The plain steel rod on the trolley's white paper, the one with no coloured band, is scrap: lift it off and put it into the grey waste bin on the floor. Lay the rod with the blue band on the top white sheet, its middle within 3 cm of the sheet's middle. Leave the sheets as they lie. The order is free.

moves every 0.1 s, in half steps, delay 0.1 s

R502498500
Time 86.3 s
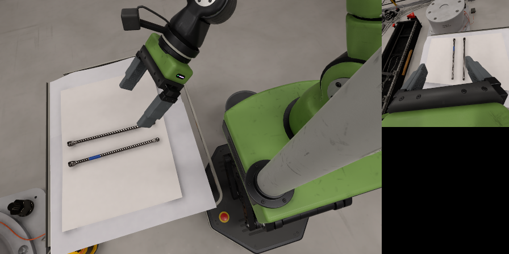C564 R465590307434564460454507589094e532497335

R497494505500504502500
R489488515501510506500
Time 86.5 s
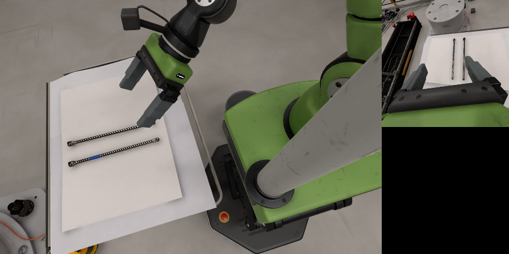C564 R464590308434564461454507589094e532497335

R478482528504520507500
R469476541505528511500
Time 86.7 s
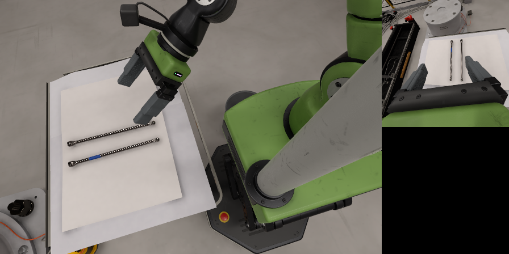C564 R463589310430562464459506591094e532497335

R471476538505526511500
R479480530504520509500
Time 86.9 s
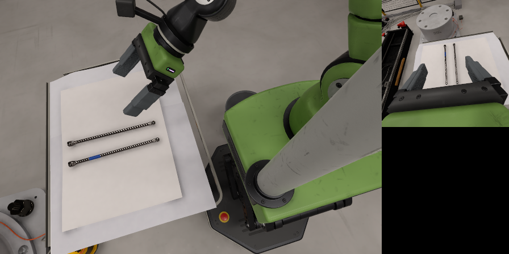C564 R459587315425560473468503595094e533496333

R488486518503512505500
R496494507
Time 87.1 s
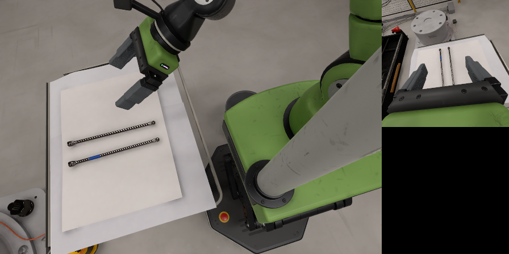C564 R457585317422558479474501597094e533495332

R500498502500502502500
hold
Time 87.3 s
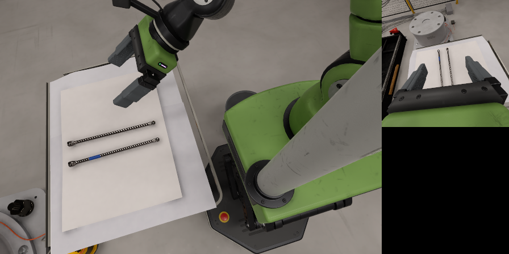C564 R456585318421558480475500597094e533495331

hold
hold
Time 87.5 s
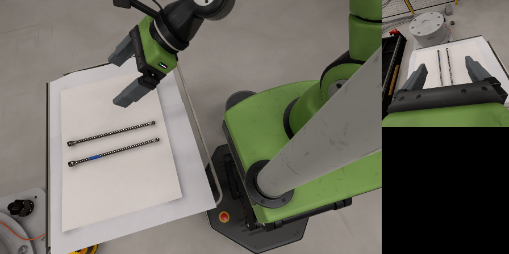C564 R456585318421558480476500597094e533495332

hold
R503496497
R505494497
hold
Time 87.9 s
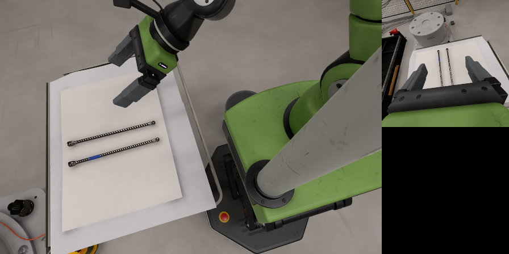C564 R456585318421558480476500597094e533495332

hold
hold
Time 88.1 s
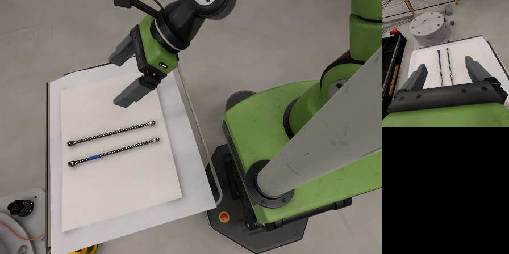C564 R457585318421558480476500597094e533495331

hold
R504506499e500508498
R504520499e500520498
R501534498e500536498
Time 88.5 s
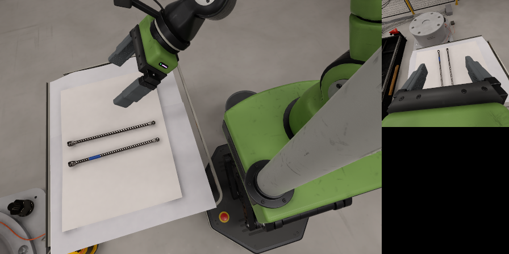C564 R457585318421558480476500597094e533496331

R502544500e499544502
R502552500e494552508
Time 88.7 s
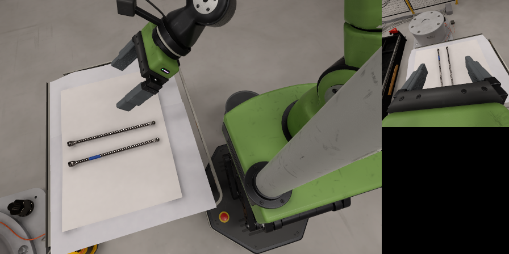C564 R457589318421558480476500597094e533499331

R502550500e495548505
R502542500e500544500
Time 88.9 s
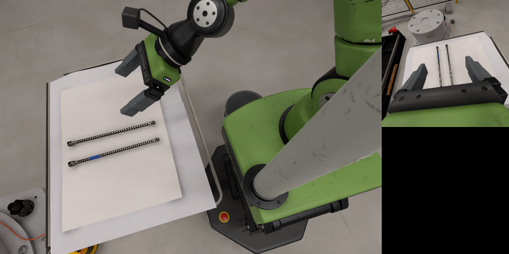C564 R457595318421558480476500597094e532505332

R504540499e502542500
R504540499e501542498
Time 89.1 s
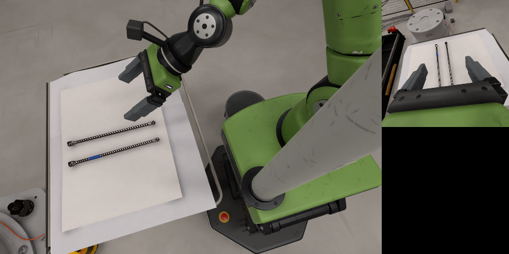C564 R457600318421558480476500597094e532510333

R502542500e500544498
R501542498e500544498
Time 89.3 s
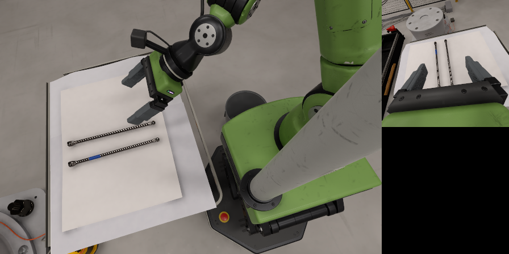C564 R457605318421558480476500597094e532515333

R501540498e502542500
R504540499e502542500
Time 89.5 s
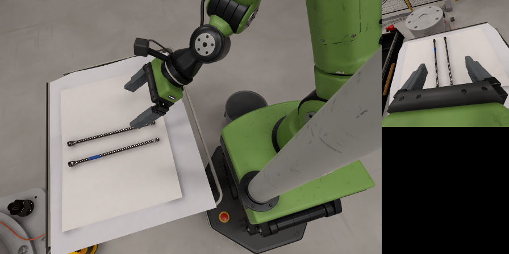C564 R457610318421558480476500597094e532520333

R502534500e504538493
R502522500e509528487
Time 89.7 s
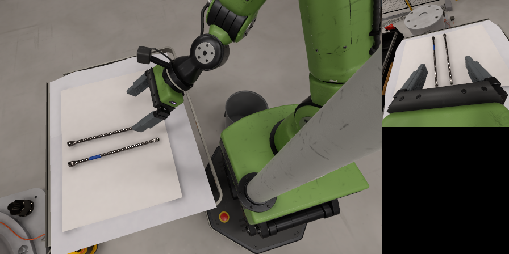C564 R457614318421558480476500597094e532524333

Re508512490
hold
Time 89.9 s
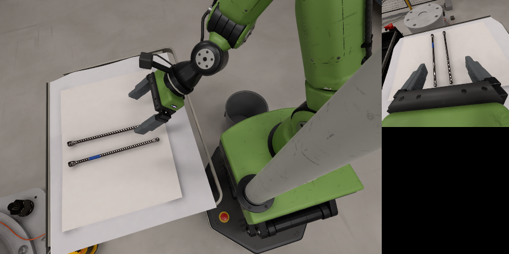C564 R457617318421558480476500597094e533528331

hold
hold
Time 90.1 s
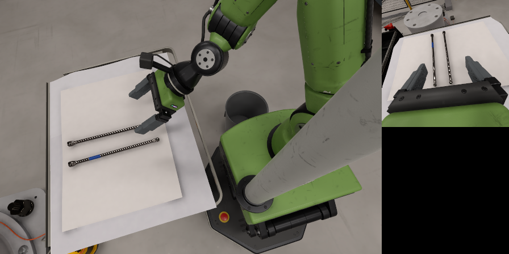C564 R457617318421558480476500597094e533528331

hold
R488508495500500500460
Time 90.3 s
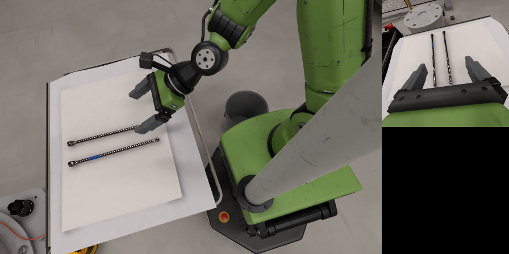C564 R457617318421558480476500597094e533528331

R469518491500500500460
R445528487500500500460
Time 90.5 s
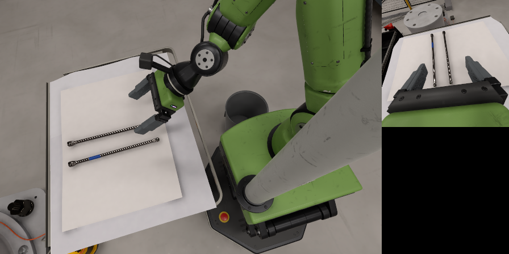C564 R456618318421558480476500597094e532528331

R432538484502500500460
R432546484502500500460
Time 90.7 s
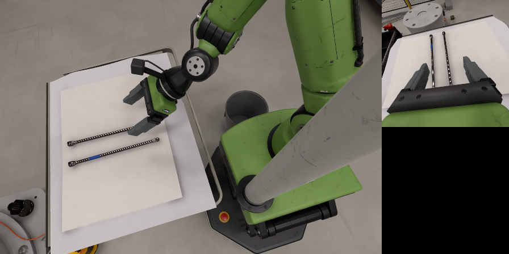C564 R450621316421558480476500597077e527531332

R441548486500500500460
R465542490
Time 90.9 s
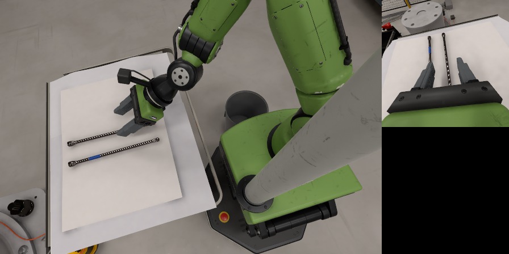C564 R442626315421558480475500597048e519536333

R486530495
R498514499
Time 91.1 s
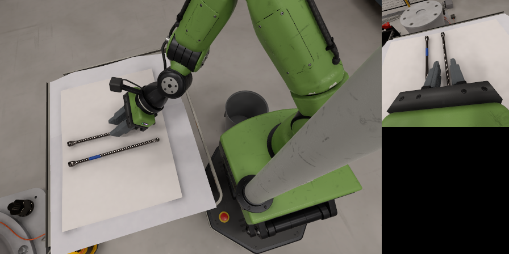C564 R437631314421558480475500597022e514541334

hold
hold
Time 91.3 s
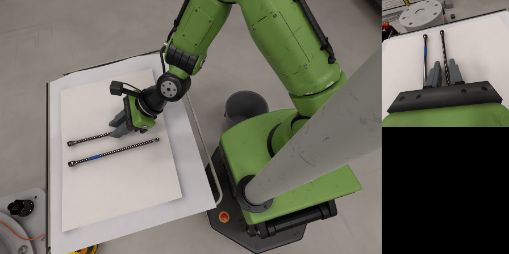C564 R437633314421558480475500597022e512543335

R502498500500500500478
hold
hold
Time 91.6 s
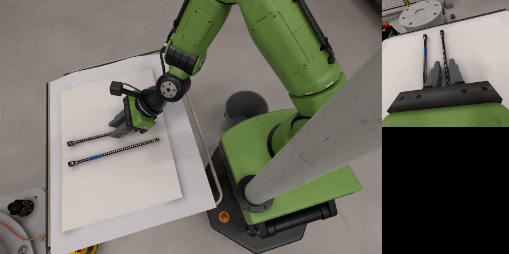C564 R437633314421558480475500597022e512543335

hold
hold
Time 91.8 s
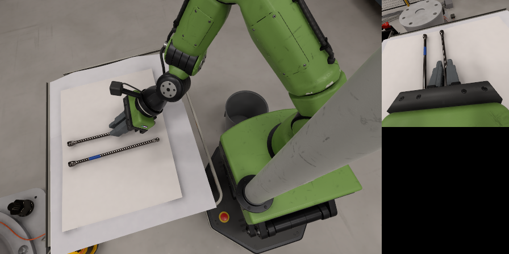C564 R437633314421558480475500597008e512543335

hold
R503496497
R504488499
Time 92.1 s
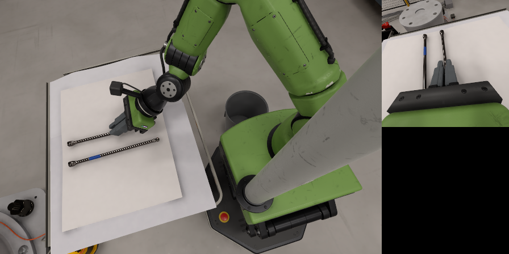C564 R437633314421558480475500597007e512543335

R502478500
R502466500
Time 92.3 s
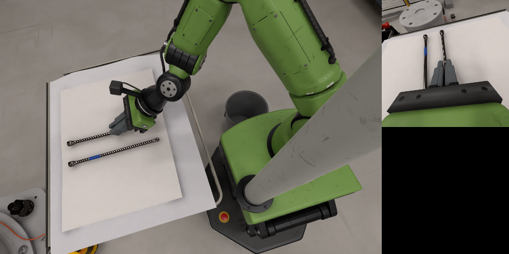C564 R437632314421558480475500597007e513542335

R501460498500500502500
R501464498
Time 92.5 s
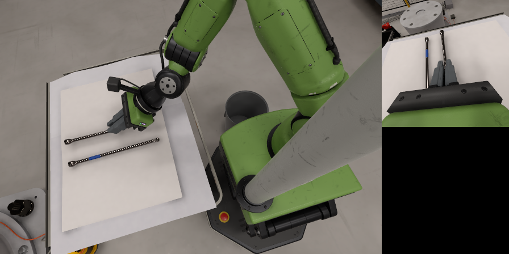C564 R437629314421558480475500597007e515540334

R502474500
R502484500
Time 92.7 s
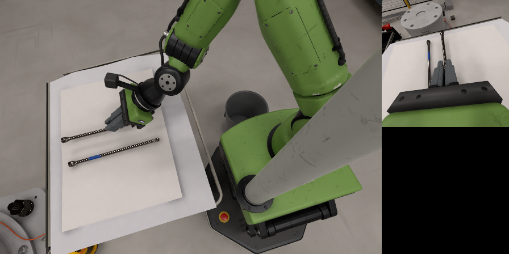C564 R437625314421558480475500597007e517537332

hold
hold
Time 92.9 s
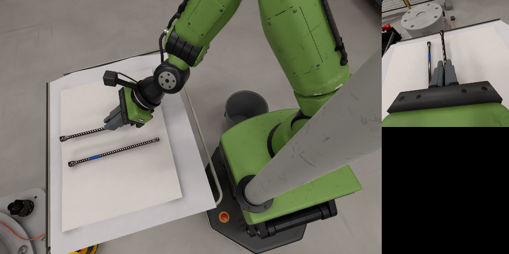C564 R437624314421558480475500597007e518536331

hold
R515490509
R532482521
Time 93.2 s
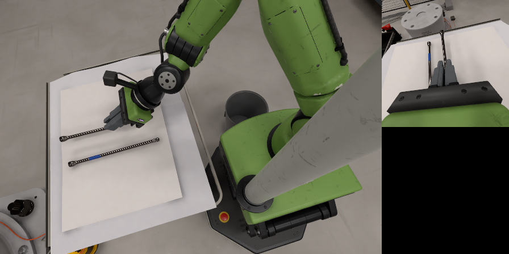C564 R437624314421558480475500597007e518536331

R555472536
R572466548
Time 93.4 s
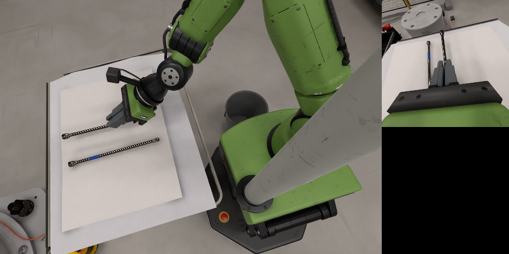C564 R440623316421558480475500597007e521535332

R582462555
R588462560
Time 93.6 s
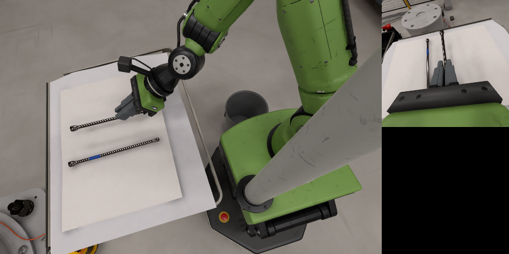C564 R447620321421558480476500597007e527532333

R588464560
R590466562
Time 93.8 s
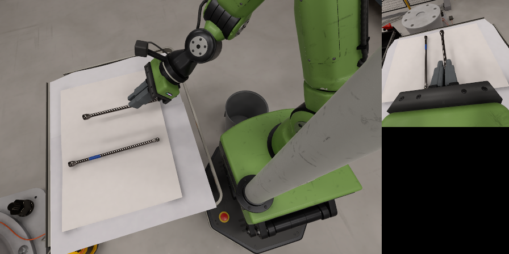C564 R456616327421558480476500597007e535528334

R590468562
R592470563
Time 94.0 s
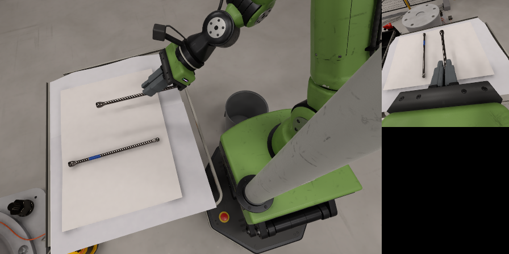C564 R466612334421558480476500597007e543526334

R592474563
R592478561
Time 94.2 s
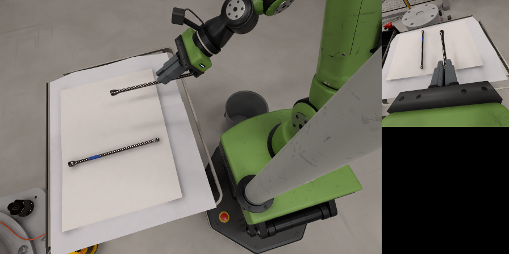C564 R475609340421558480476500597007e550525334

R594482563
R594488563
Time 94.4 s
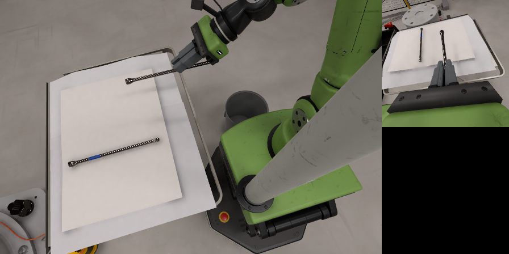C564 R485607347421558480476500597007e555524334

R597496564501498498500
R596504562502496493500
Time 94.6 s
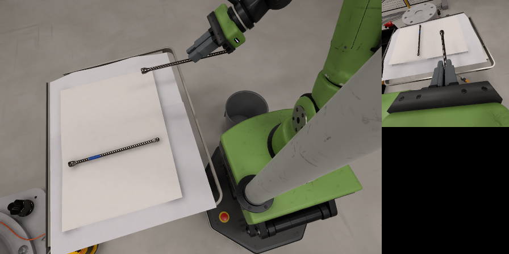C564 R495606354421558480475500597007e560525335

R596514562505494488500
R596524560508494483500
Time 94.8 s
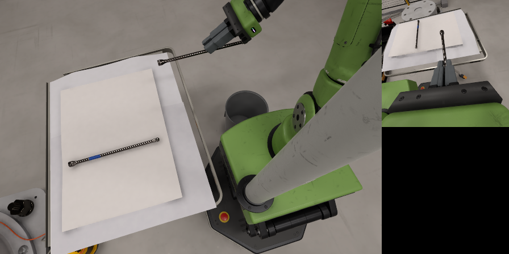C564 R505606360423560480474499597007e564526338

R595538558512492481500
R593548557513490478500
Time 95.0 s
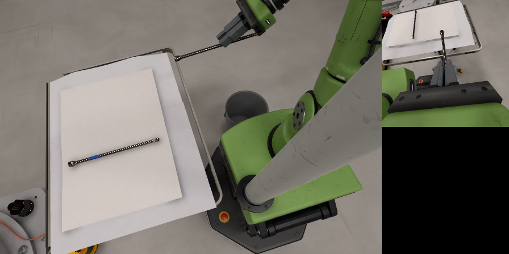C564 R515609367426565480472498596007e567528340

R588562552512488476500
R583574549516488475500
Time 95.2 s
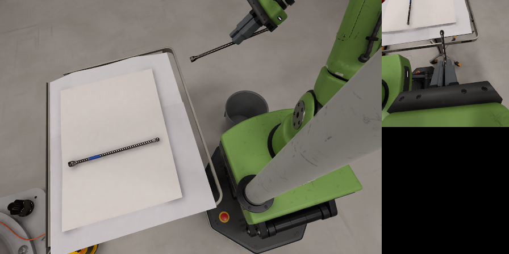C564 R524614373432571480468496595007e569530344

R575584543518488475500
R568592538520486472500
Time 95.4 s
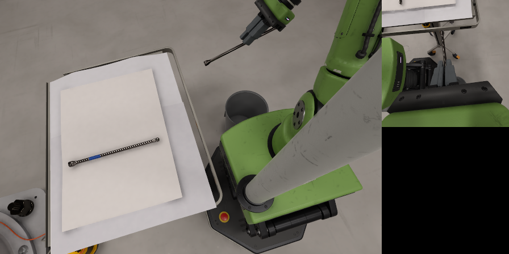C564 R533621378440577481463494593007e570533348

R558598535522486472500
R553602530524486471500
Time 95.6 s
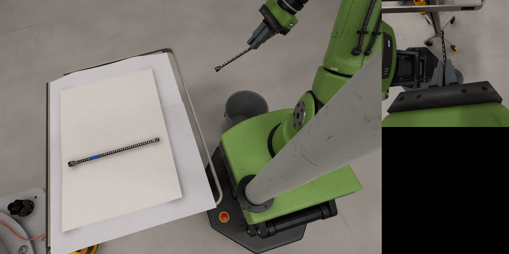C564 R540631382448584484458491590007e569536352

R548606525526484471500
R541608523526484471500
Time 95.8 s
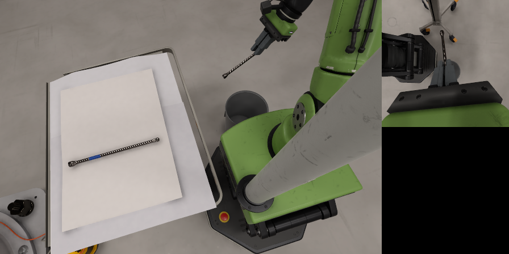C564 R546642386457590489453488587007e566539356

R536608520526484473500
R533608516528484474500
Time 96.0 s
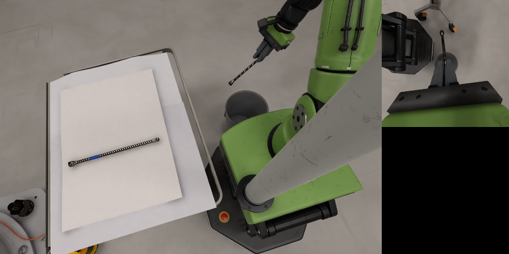C564 R550654388467594495446486583007e563543360

R529610515529484476500e461570551
R524610514529486476500
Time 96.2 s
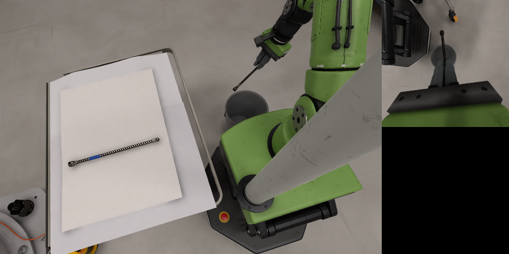C564 R553665390476597503440483578007e560549365

R520610513529486478500
R517610510530486480500
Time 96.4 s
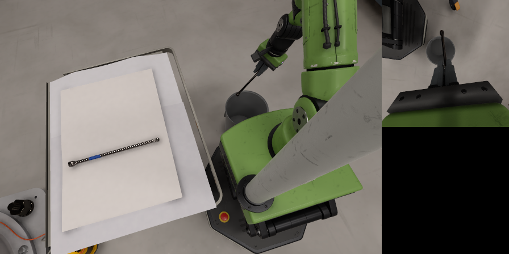C564 R556677392483598511435480573007e556558371

R515610509529486482500
R513608509527486483500
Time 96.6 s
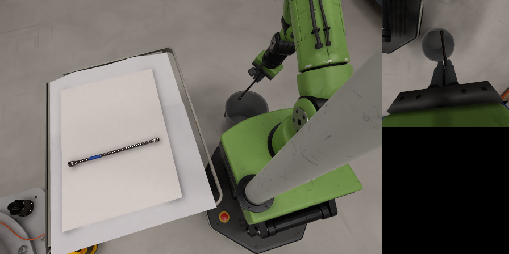C564 R557689393490597521430478568007e553569376

R512610507525488485500
R508610506524488488500
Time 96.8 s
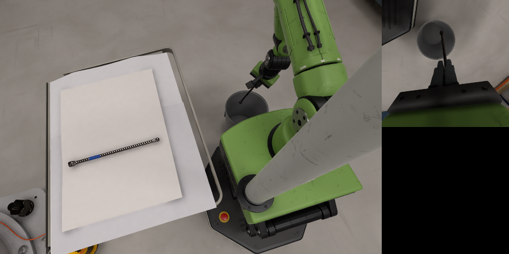C564 R559701394494595530425476562007e551581379

R507608504520490491500
R505608503518492491500
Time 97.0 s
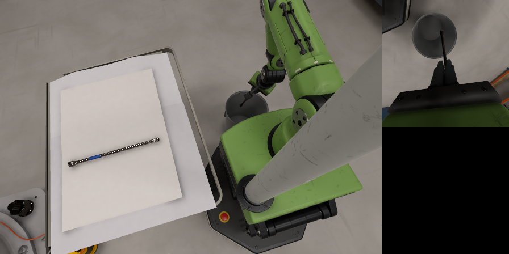C564 R560713395497593537422475557007e549595381

R504610501515494492500e484626477
R502610500509496496500e493618471
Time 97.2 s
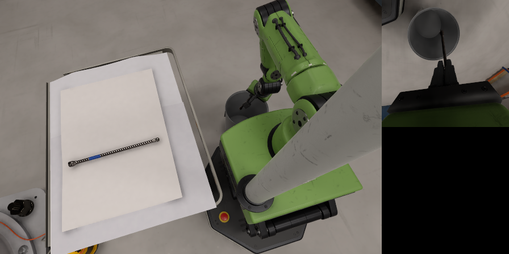C564 R560725396499590543419474553007e548609380

R502604500
R501594498
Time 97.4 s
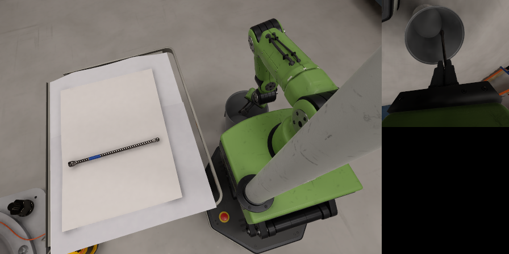C564 R560737396500589546418473551007e547621377

R500570498
R500546498
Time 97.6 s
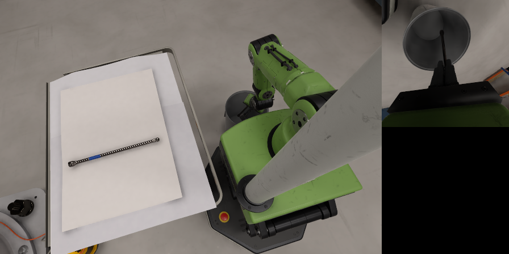C564 R561747396500589546418473551007e549631373

R500522498
hold
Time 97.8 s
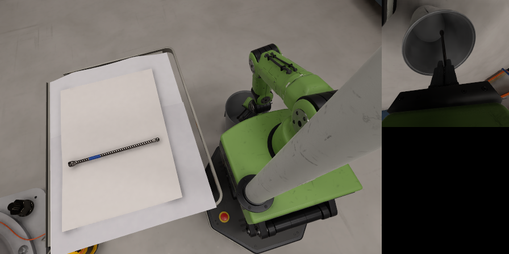C564 R561753396500589546418473551007e550636371

hold
hold
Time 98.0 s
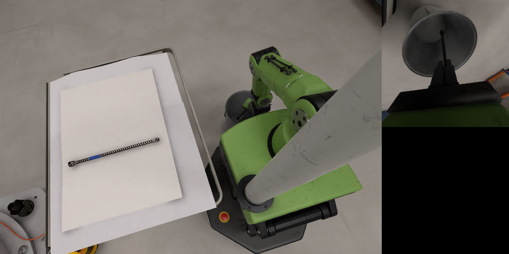C564 R561754396500589546418473550007e550637370

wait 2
R498498500
hold
R500498500
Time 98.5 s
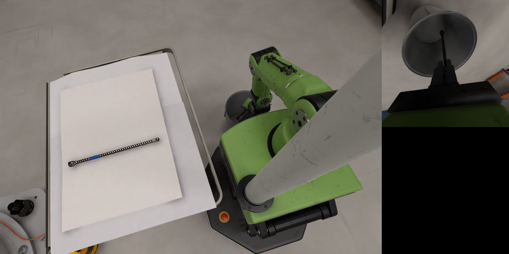C564 R560754396500589546418473550007e550637370

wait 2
R500502500
R500514500e498518499
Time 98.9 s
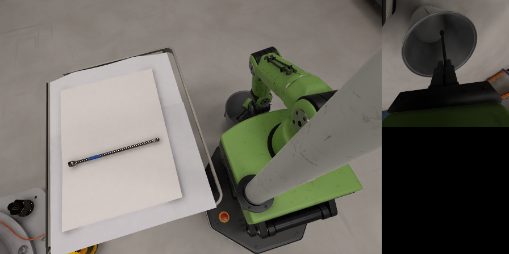C564 R560754396500589546418473550007e550637370

R500530500502500500500e498534499
R500544498e500548498
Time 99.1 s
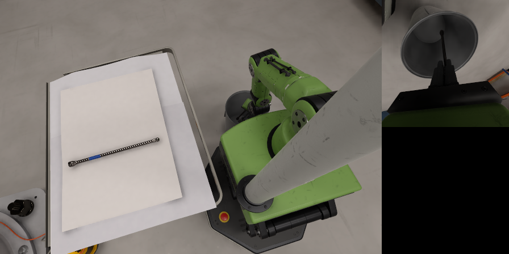C564 R560756396500589547418473550007e550639370

R500548500e501550498
R501546498e500548498
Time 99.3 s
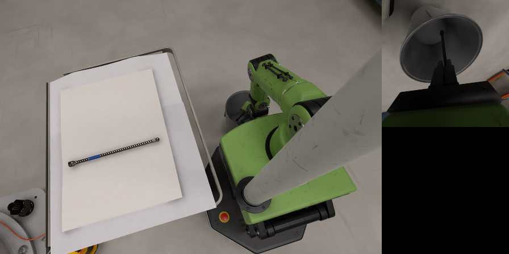C564 R560762396500588547418473550007e550644369

R502542500e500544500
R500532500e497534505
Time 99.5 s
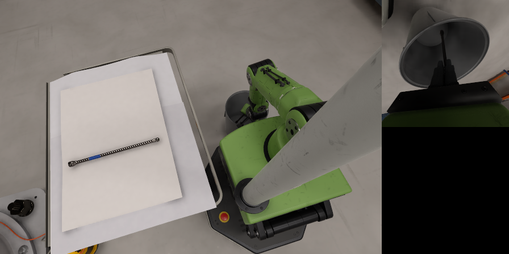C564 R560767396500588547418473550007e550650369

R500516500e496520507
R500502500
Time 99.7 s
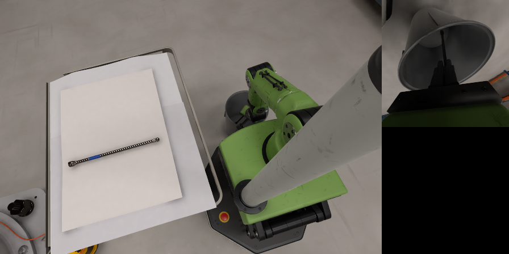C564 R560771396500588547418473550007e550654369

hold
R500498500
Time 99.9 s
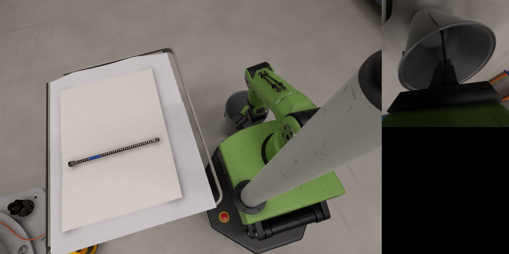C564 R560770396500588547418473550007e550655370

hold
hold
R500498500500500500523
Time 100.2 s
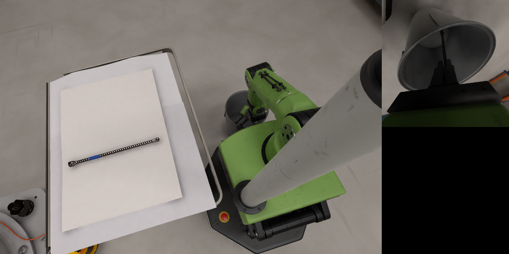C564 R560771396500588547418473550007e550655370

hold
hold
hold
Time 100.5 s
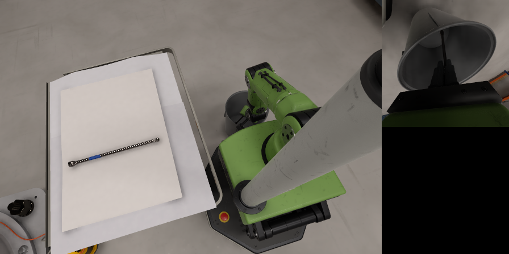C564 R560771396500588547418473550007e550655370

hold
hold
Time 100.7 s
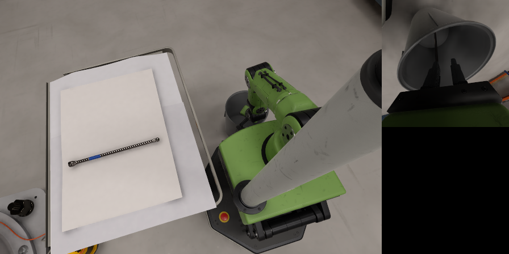C564 R560771396500588547418473550030e550654370

hold
hold
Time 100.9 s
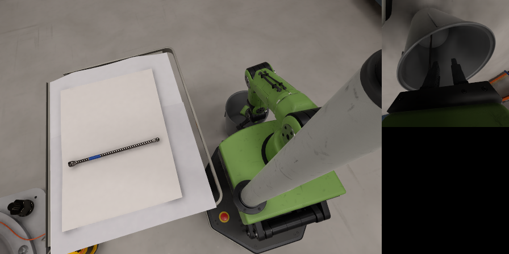C564 R560771396500588547418473550030e550654370

hold
R500480498
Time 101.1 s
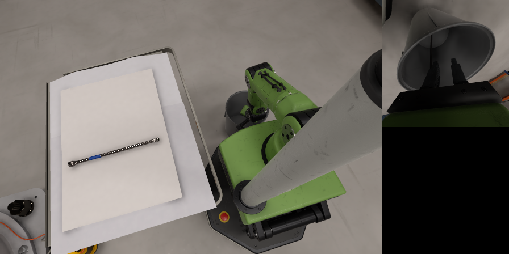C564 R560771396500588547418473550030e550655370

R500458498
R496430499
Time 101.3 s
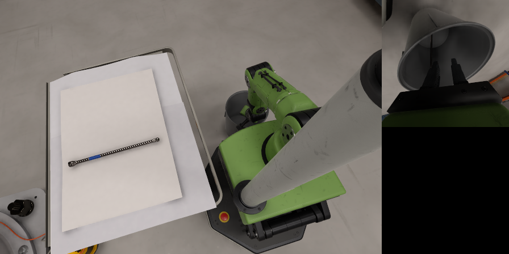C564 R560769396500588547418473550030e549653371

R495410495
R492394494
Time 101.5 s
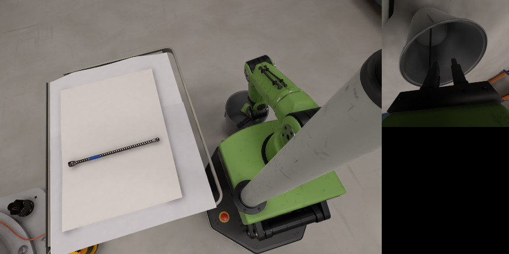C564 R560763396500588547418473550030e548647374

R487388491
R484388487e471394516
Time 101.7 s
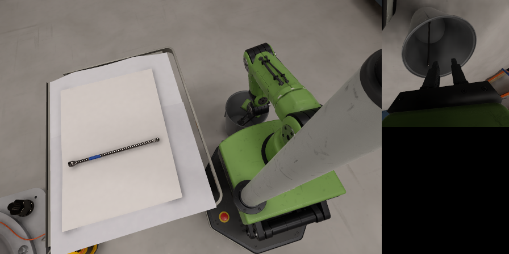C564 R559751395500588547418473550030e546637377

R481388484498500500500e473394509
R479390483493502504500
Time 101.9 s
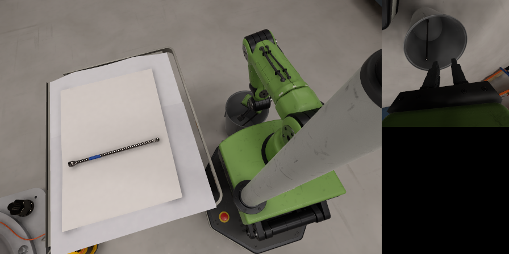C564 R557739394500588547418473550030e543625379

R476390479489506505500
R475392475485508506500
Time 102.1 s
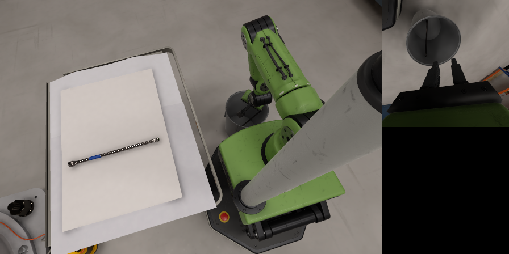C564 R555728392499589545418473551030e542613379

R472394472484508508500
R470394471482508511500
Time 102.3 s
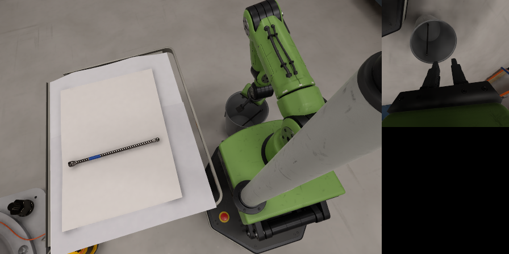C564 R552717390499591541420474555030e541600378

R467394469480508511500
R465394468478510512500
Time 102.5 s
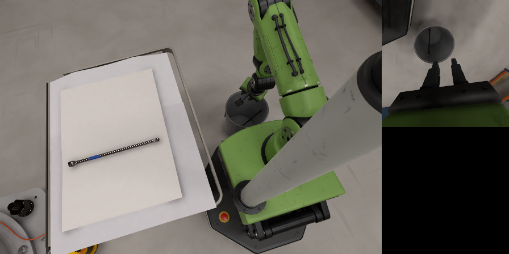C564 R549705387496594535423475559030e542587374

R462394464477510514540
R461396460475512515500
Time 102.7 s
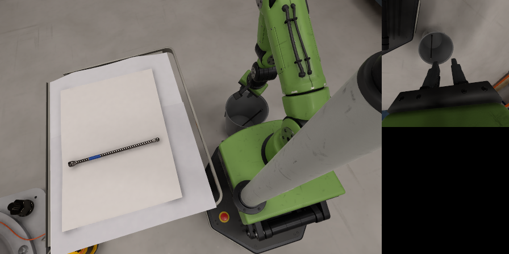C564 R545694383494596528426476563030e542573367

R459398461475512515500
R456400458475512517500
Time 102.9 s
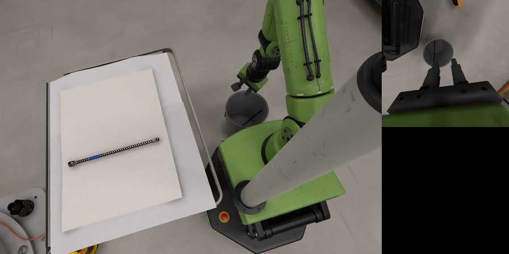C564 R541683379489597520430478568030e544562359

R451400455474512519500
R451402453474512521500
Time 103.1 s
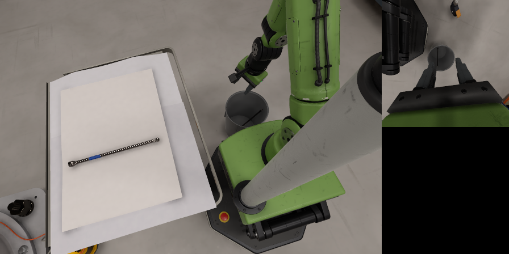C564 R536673375484598513435480573056e547553350

R449402453474514521500
R446404450474514521500
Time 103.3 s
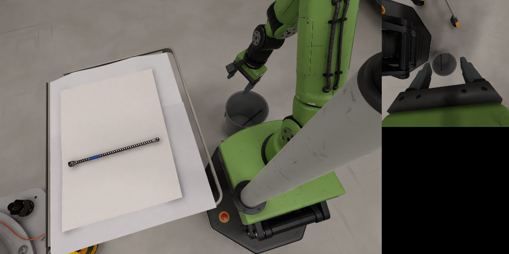C564 R531663370478597505439482578070e549546342

R443406448475512523500
R441410445477512524500
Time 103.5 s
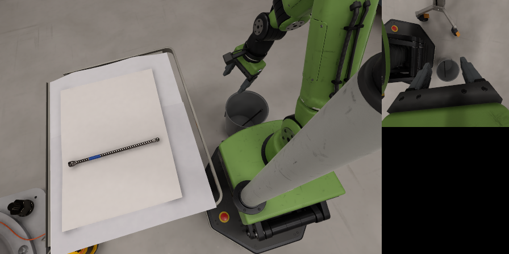C564 R525653365471596498445485582070e552542334

R436412442477514524500
R433416439477514524500
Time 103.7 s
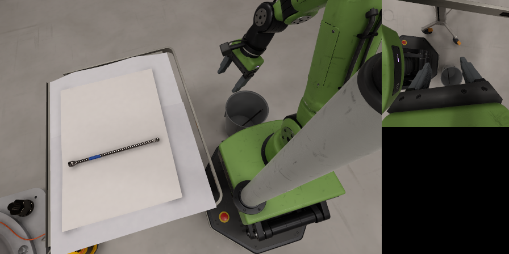C564 R519643359462592492450487586070e554539327

R432420437479512524500
R429426433482512525500
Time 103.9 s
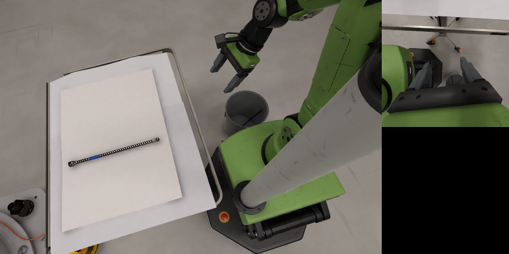C564 R511635353454588487456490589070e556537321

R424434431482512525500
R422442427483510523500
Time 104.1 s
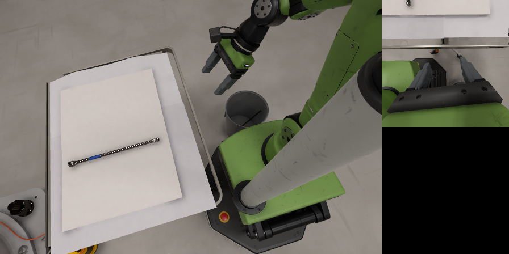C564 R504627346446583484460492591070e557536316

R421448425485510522500
R418458422487510522500
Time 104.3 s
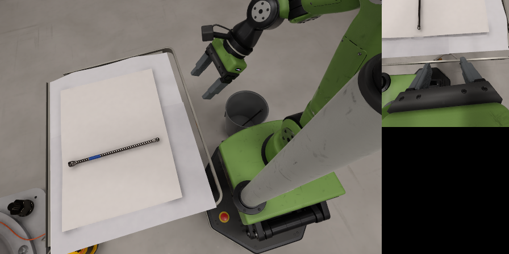C564 R496621339439577481465495593070e557535312

R418470422487510522500
R418482420488508519500
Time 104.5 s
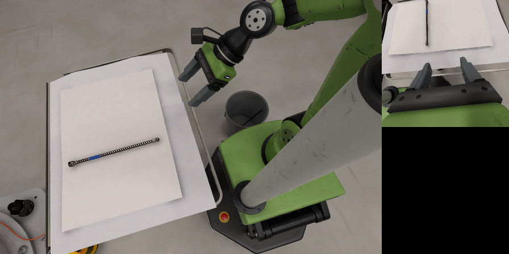C564 R487617331433571480468497595070e557535308

R420492421492508517500
R424502422493506514500
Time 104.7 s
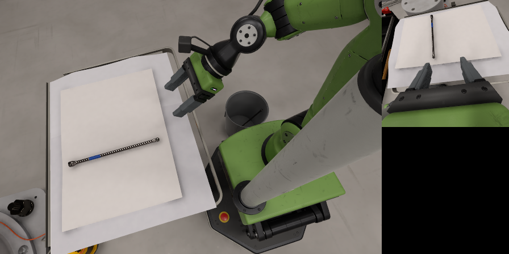C564 R478615322427566479472499596070e556535307

R433510431495504512500
R449512447498502509500
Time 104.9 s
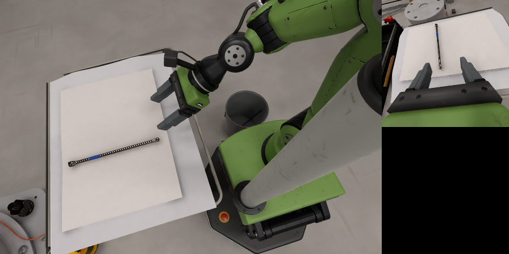C564 R469615314424561480474500597070e553535307

R468510465
R485504483500502502500
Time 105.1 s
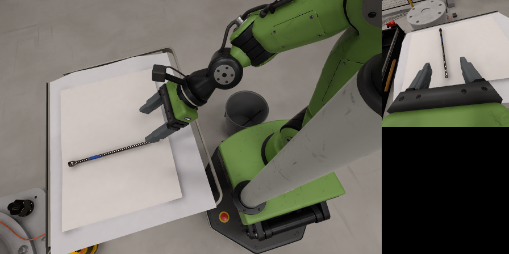C564 R463617308422559479474500597070e550535309

hold
hold
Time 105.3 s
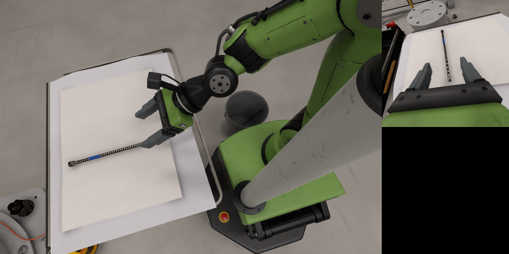C564 R461618306421558480475500597070e548536309

hold
hold
R489502497500500500460
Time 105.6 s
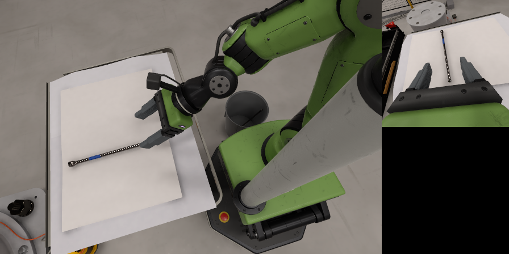C564 R461618306421558480475500597070e548536309

R475510492500498500460
R455518487500498500460
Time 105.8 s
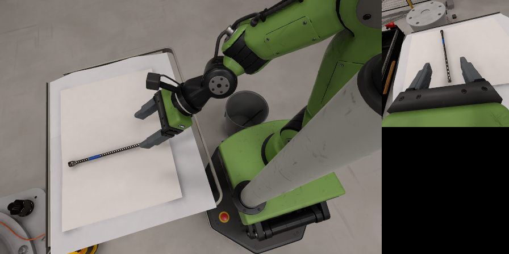C564 R460618306421558480475500597070e548536310

R440526482
R429528479500498500460
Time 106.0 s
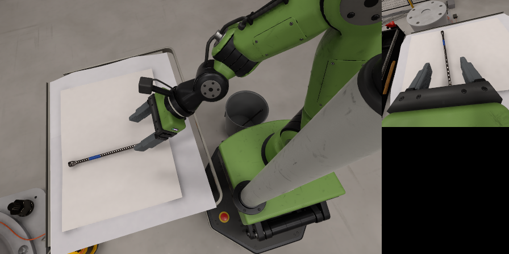C564 R456620304422559479474500597065e543537313

R429530479500498500472
R440536482e426530517
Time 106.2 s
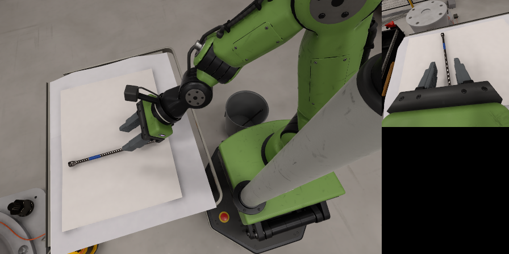C564 R448624302422559478474500596036e536540316

R455540487
R475534492
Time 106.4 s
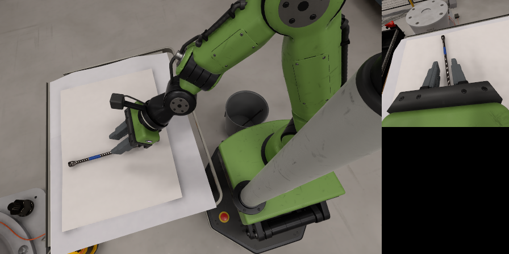C564 R441628300422559478473501596029e528543319

R491526496
R498512500500500502500
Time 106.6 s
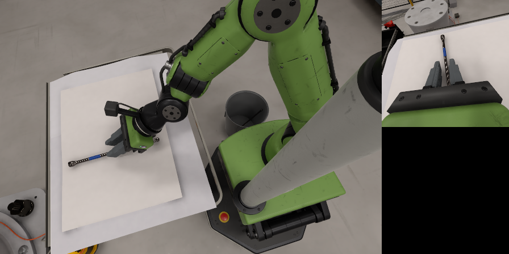C564 R438632299422559478473501596022e522546320

hold
hold
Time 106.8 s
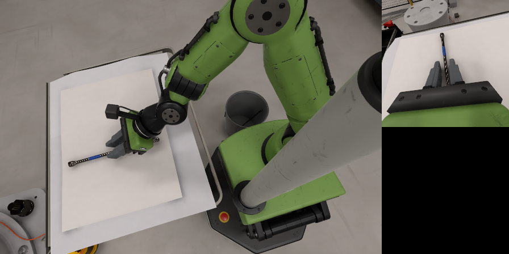C564 R437634299422559478473500596022e521547321

R502496500500500500478
hold
hold
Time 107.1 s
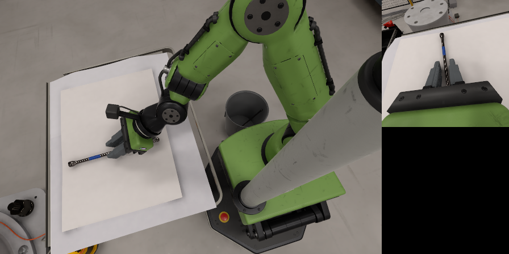C564 R437634299422558478473500596022e521547321

hold
hold
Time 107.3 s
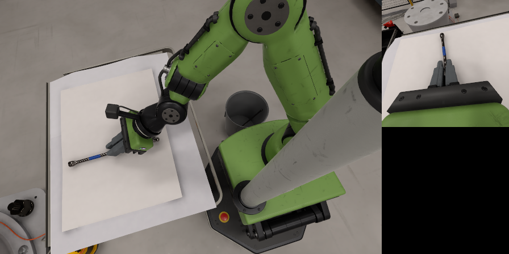C564 R437634299422558478473500596008e521547321

hold
R502496500
R502488500
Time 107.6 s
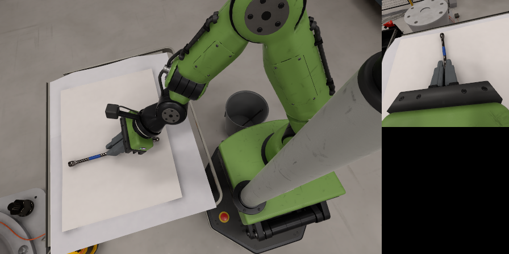C564 R437634299422558478473500596007e521547321

R502478500
R502466500
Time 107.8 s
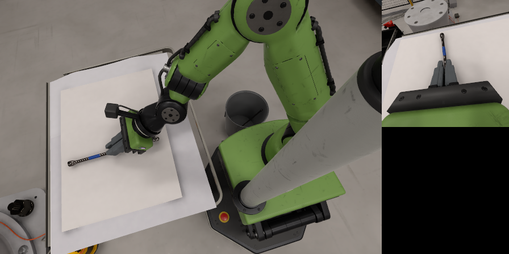C564 R437632299422559478473500596007e521547320

R502458500
R504464499
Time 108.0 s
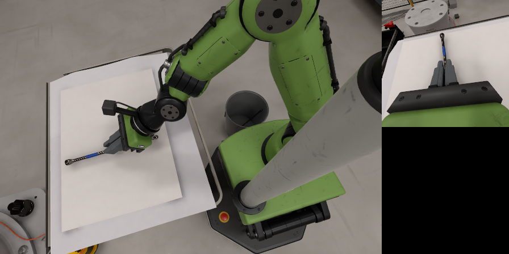C564 R437629299422559478473500596007e523545319

R502474500
R502484500
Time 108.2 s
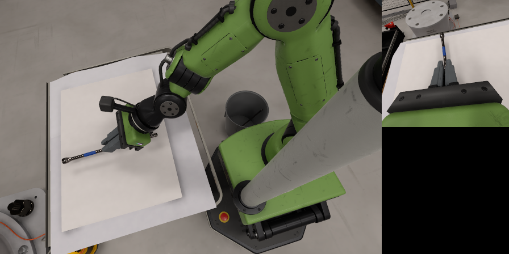C564 R437626299422559478473500596007e526543318

hold
hold
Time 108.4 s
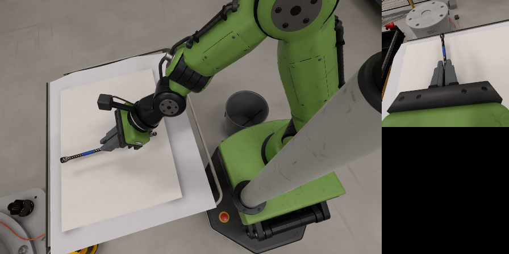C564 R437625299422559478473500596007e527543317

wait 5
R499490511
R496486526
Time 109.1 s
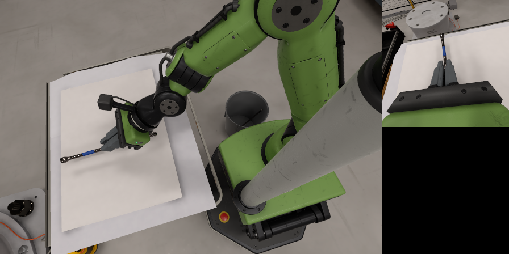C564 R437625299422559478473500596007e527543317

R491496544
R487512553
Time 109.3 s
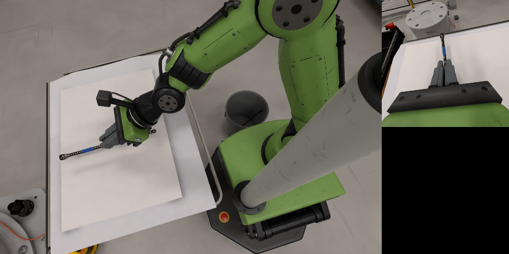C564 R437623302422559478473500596007e528543318

R491530537
R498538515
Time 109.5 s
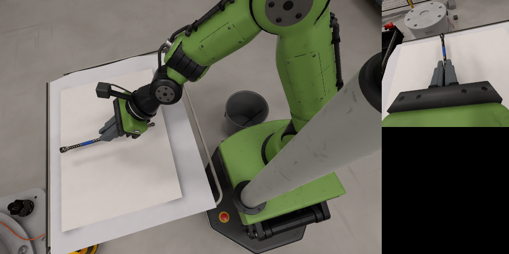C564 R435625307422559478473500596007e526544322

R503532503
R502522500
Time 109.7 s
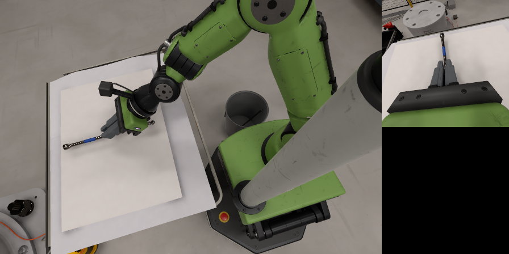C564 R434629309422559478473500596007e524547325

R502510500
R502504500
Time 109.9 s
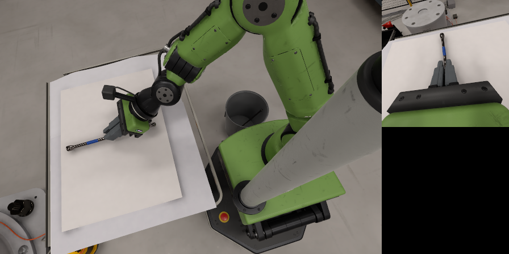C564 R434632310422558478473500596007e522548326

hold
hold
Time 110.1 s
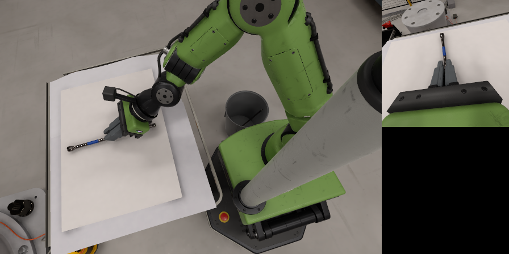C564 R434633310422558478473500596007e521549326

hold
R502496500500500500517
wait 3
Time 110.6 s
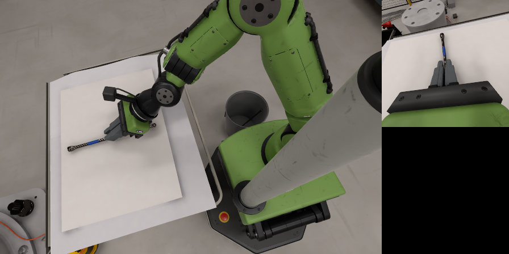C564 R434633310422559478473500596007e521549326

hold
hold
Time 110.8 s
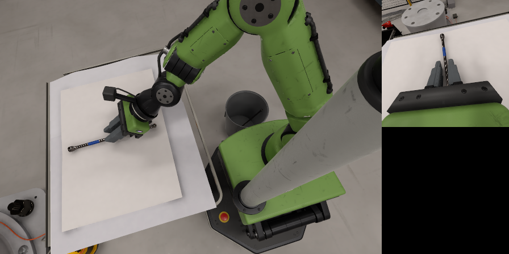C564 R434633310422559478473500596024e521549326

R504490499
R506478500
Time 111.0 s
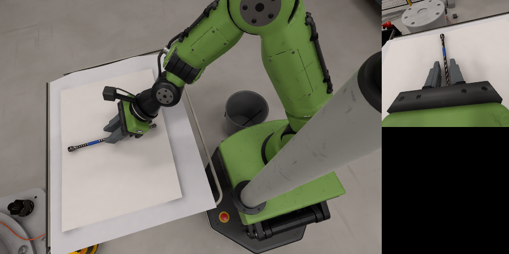C564 R434633310422559478473500596024e521549326

R517458502500500500540
R528440505500500502540
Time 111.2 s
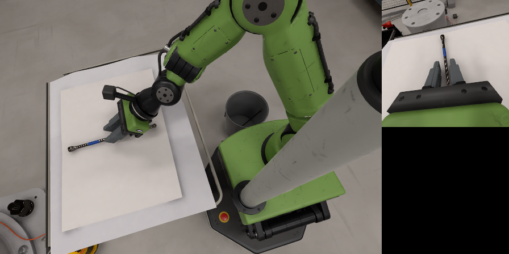C564 R435631310422559478473500596024e523548326

R544428509500500502540
R555426515500500500540
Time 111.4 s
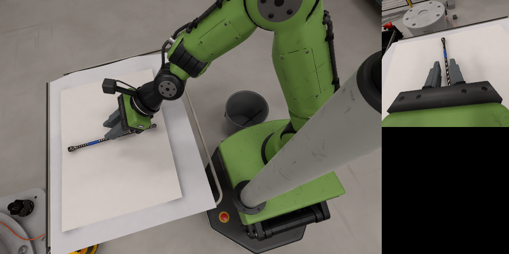C564 R437625310422558478473500596027e528544323

R560428516500500500528
R557436514
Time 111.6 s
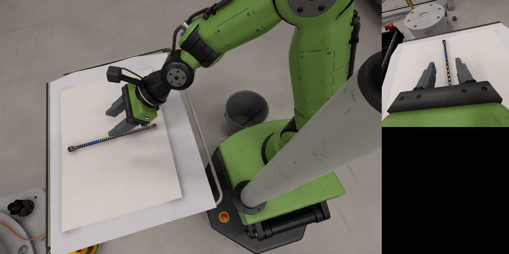C564 R443617312422558478473500596056e536540319

R546448511
R533462508
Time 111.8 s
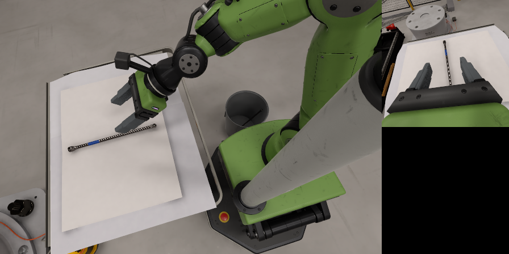C564 R449610314421558479474500596070e544537315

R520478505
R509490502
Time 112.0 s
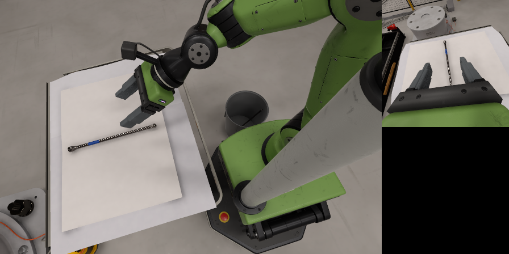C564 R453606315421558479474500596070e548536311

hold
hold
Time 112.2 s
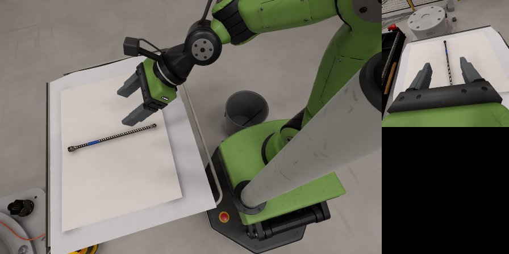C564 R454605315422558478473500596070e549535311

hold
hold
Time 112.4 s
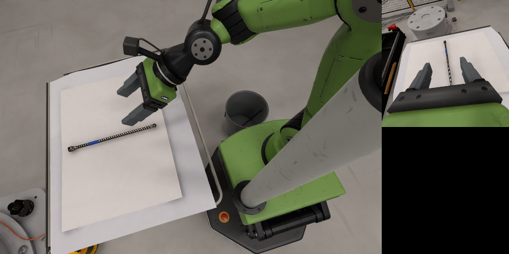C564 R454605315422558478473500596070e549535311

hold
hold
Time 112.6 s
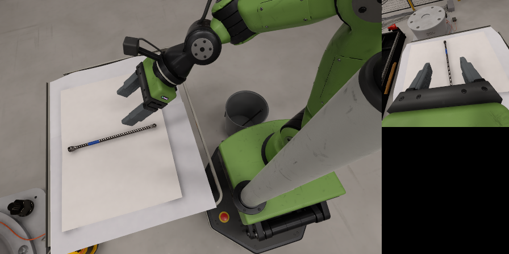C564 R454605315422558478473500596070e549535311

hold
hold
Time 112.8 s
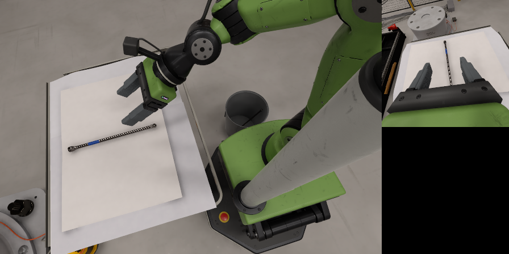C564 R454605315422558478473500596070e549535311

hold
hold
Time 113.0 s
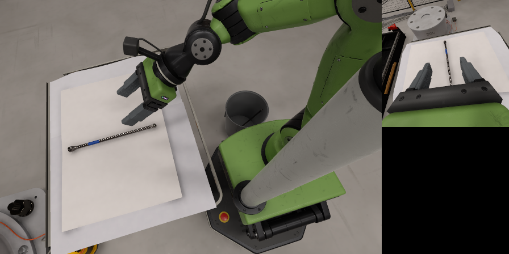C564 R454605315422558478473500596070e549535311

done
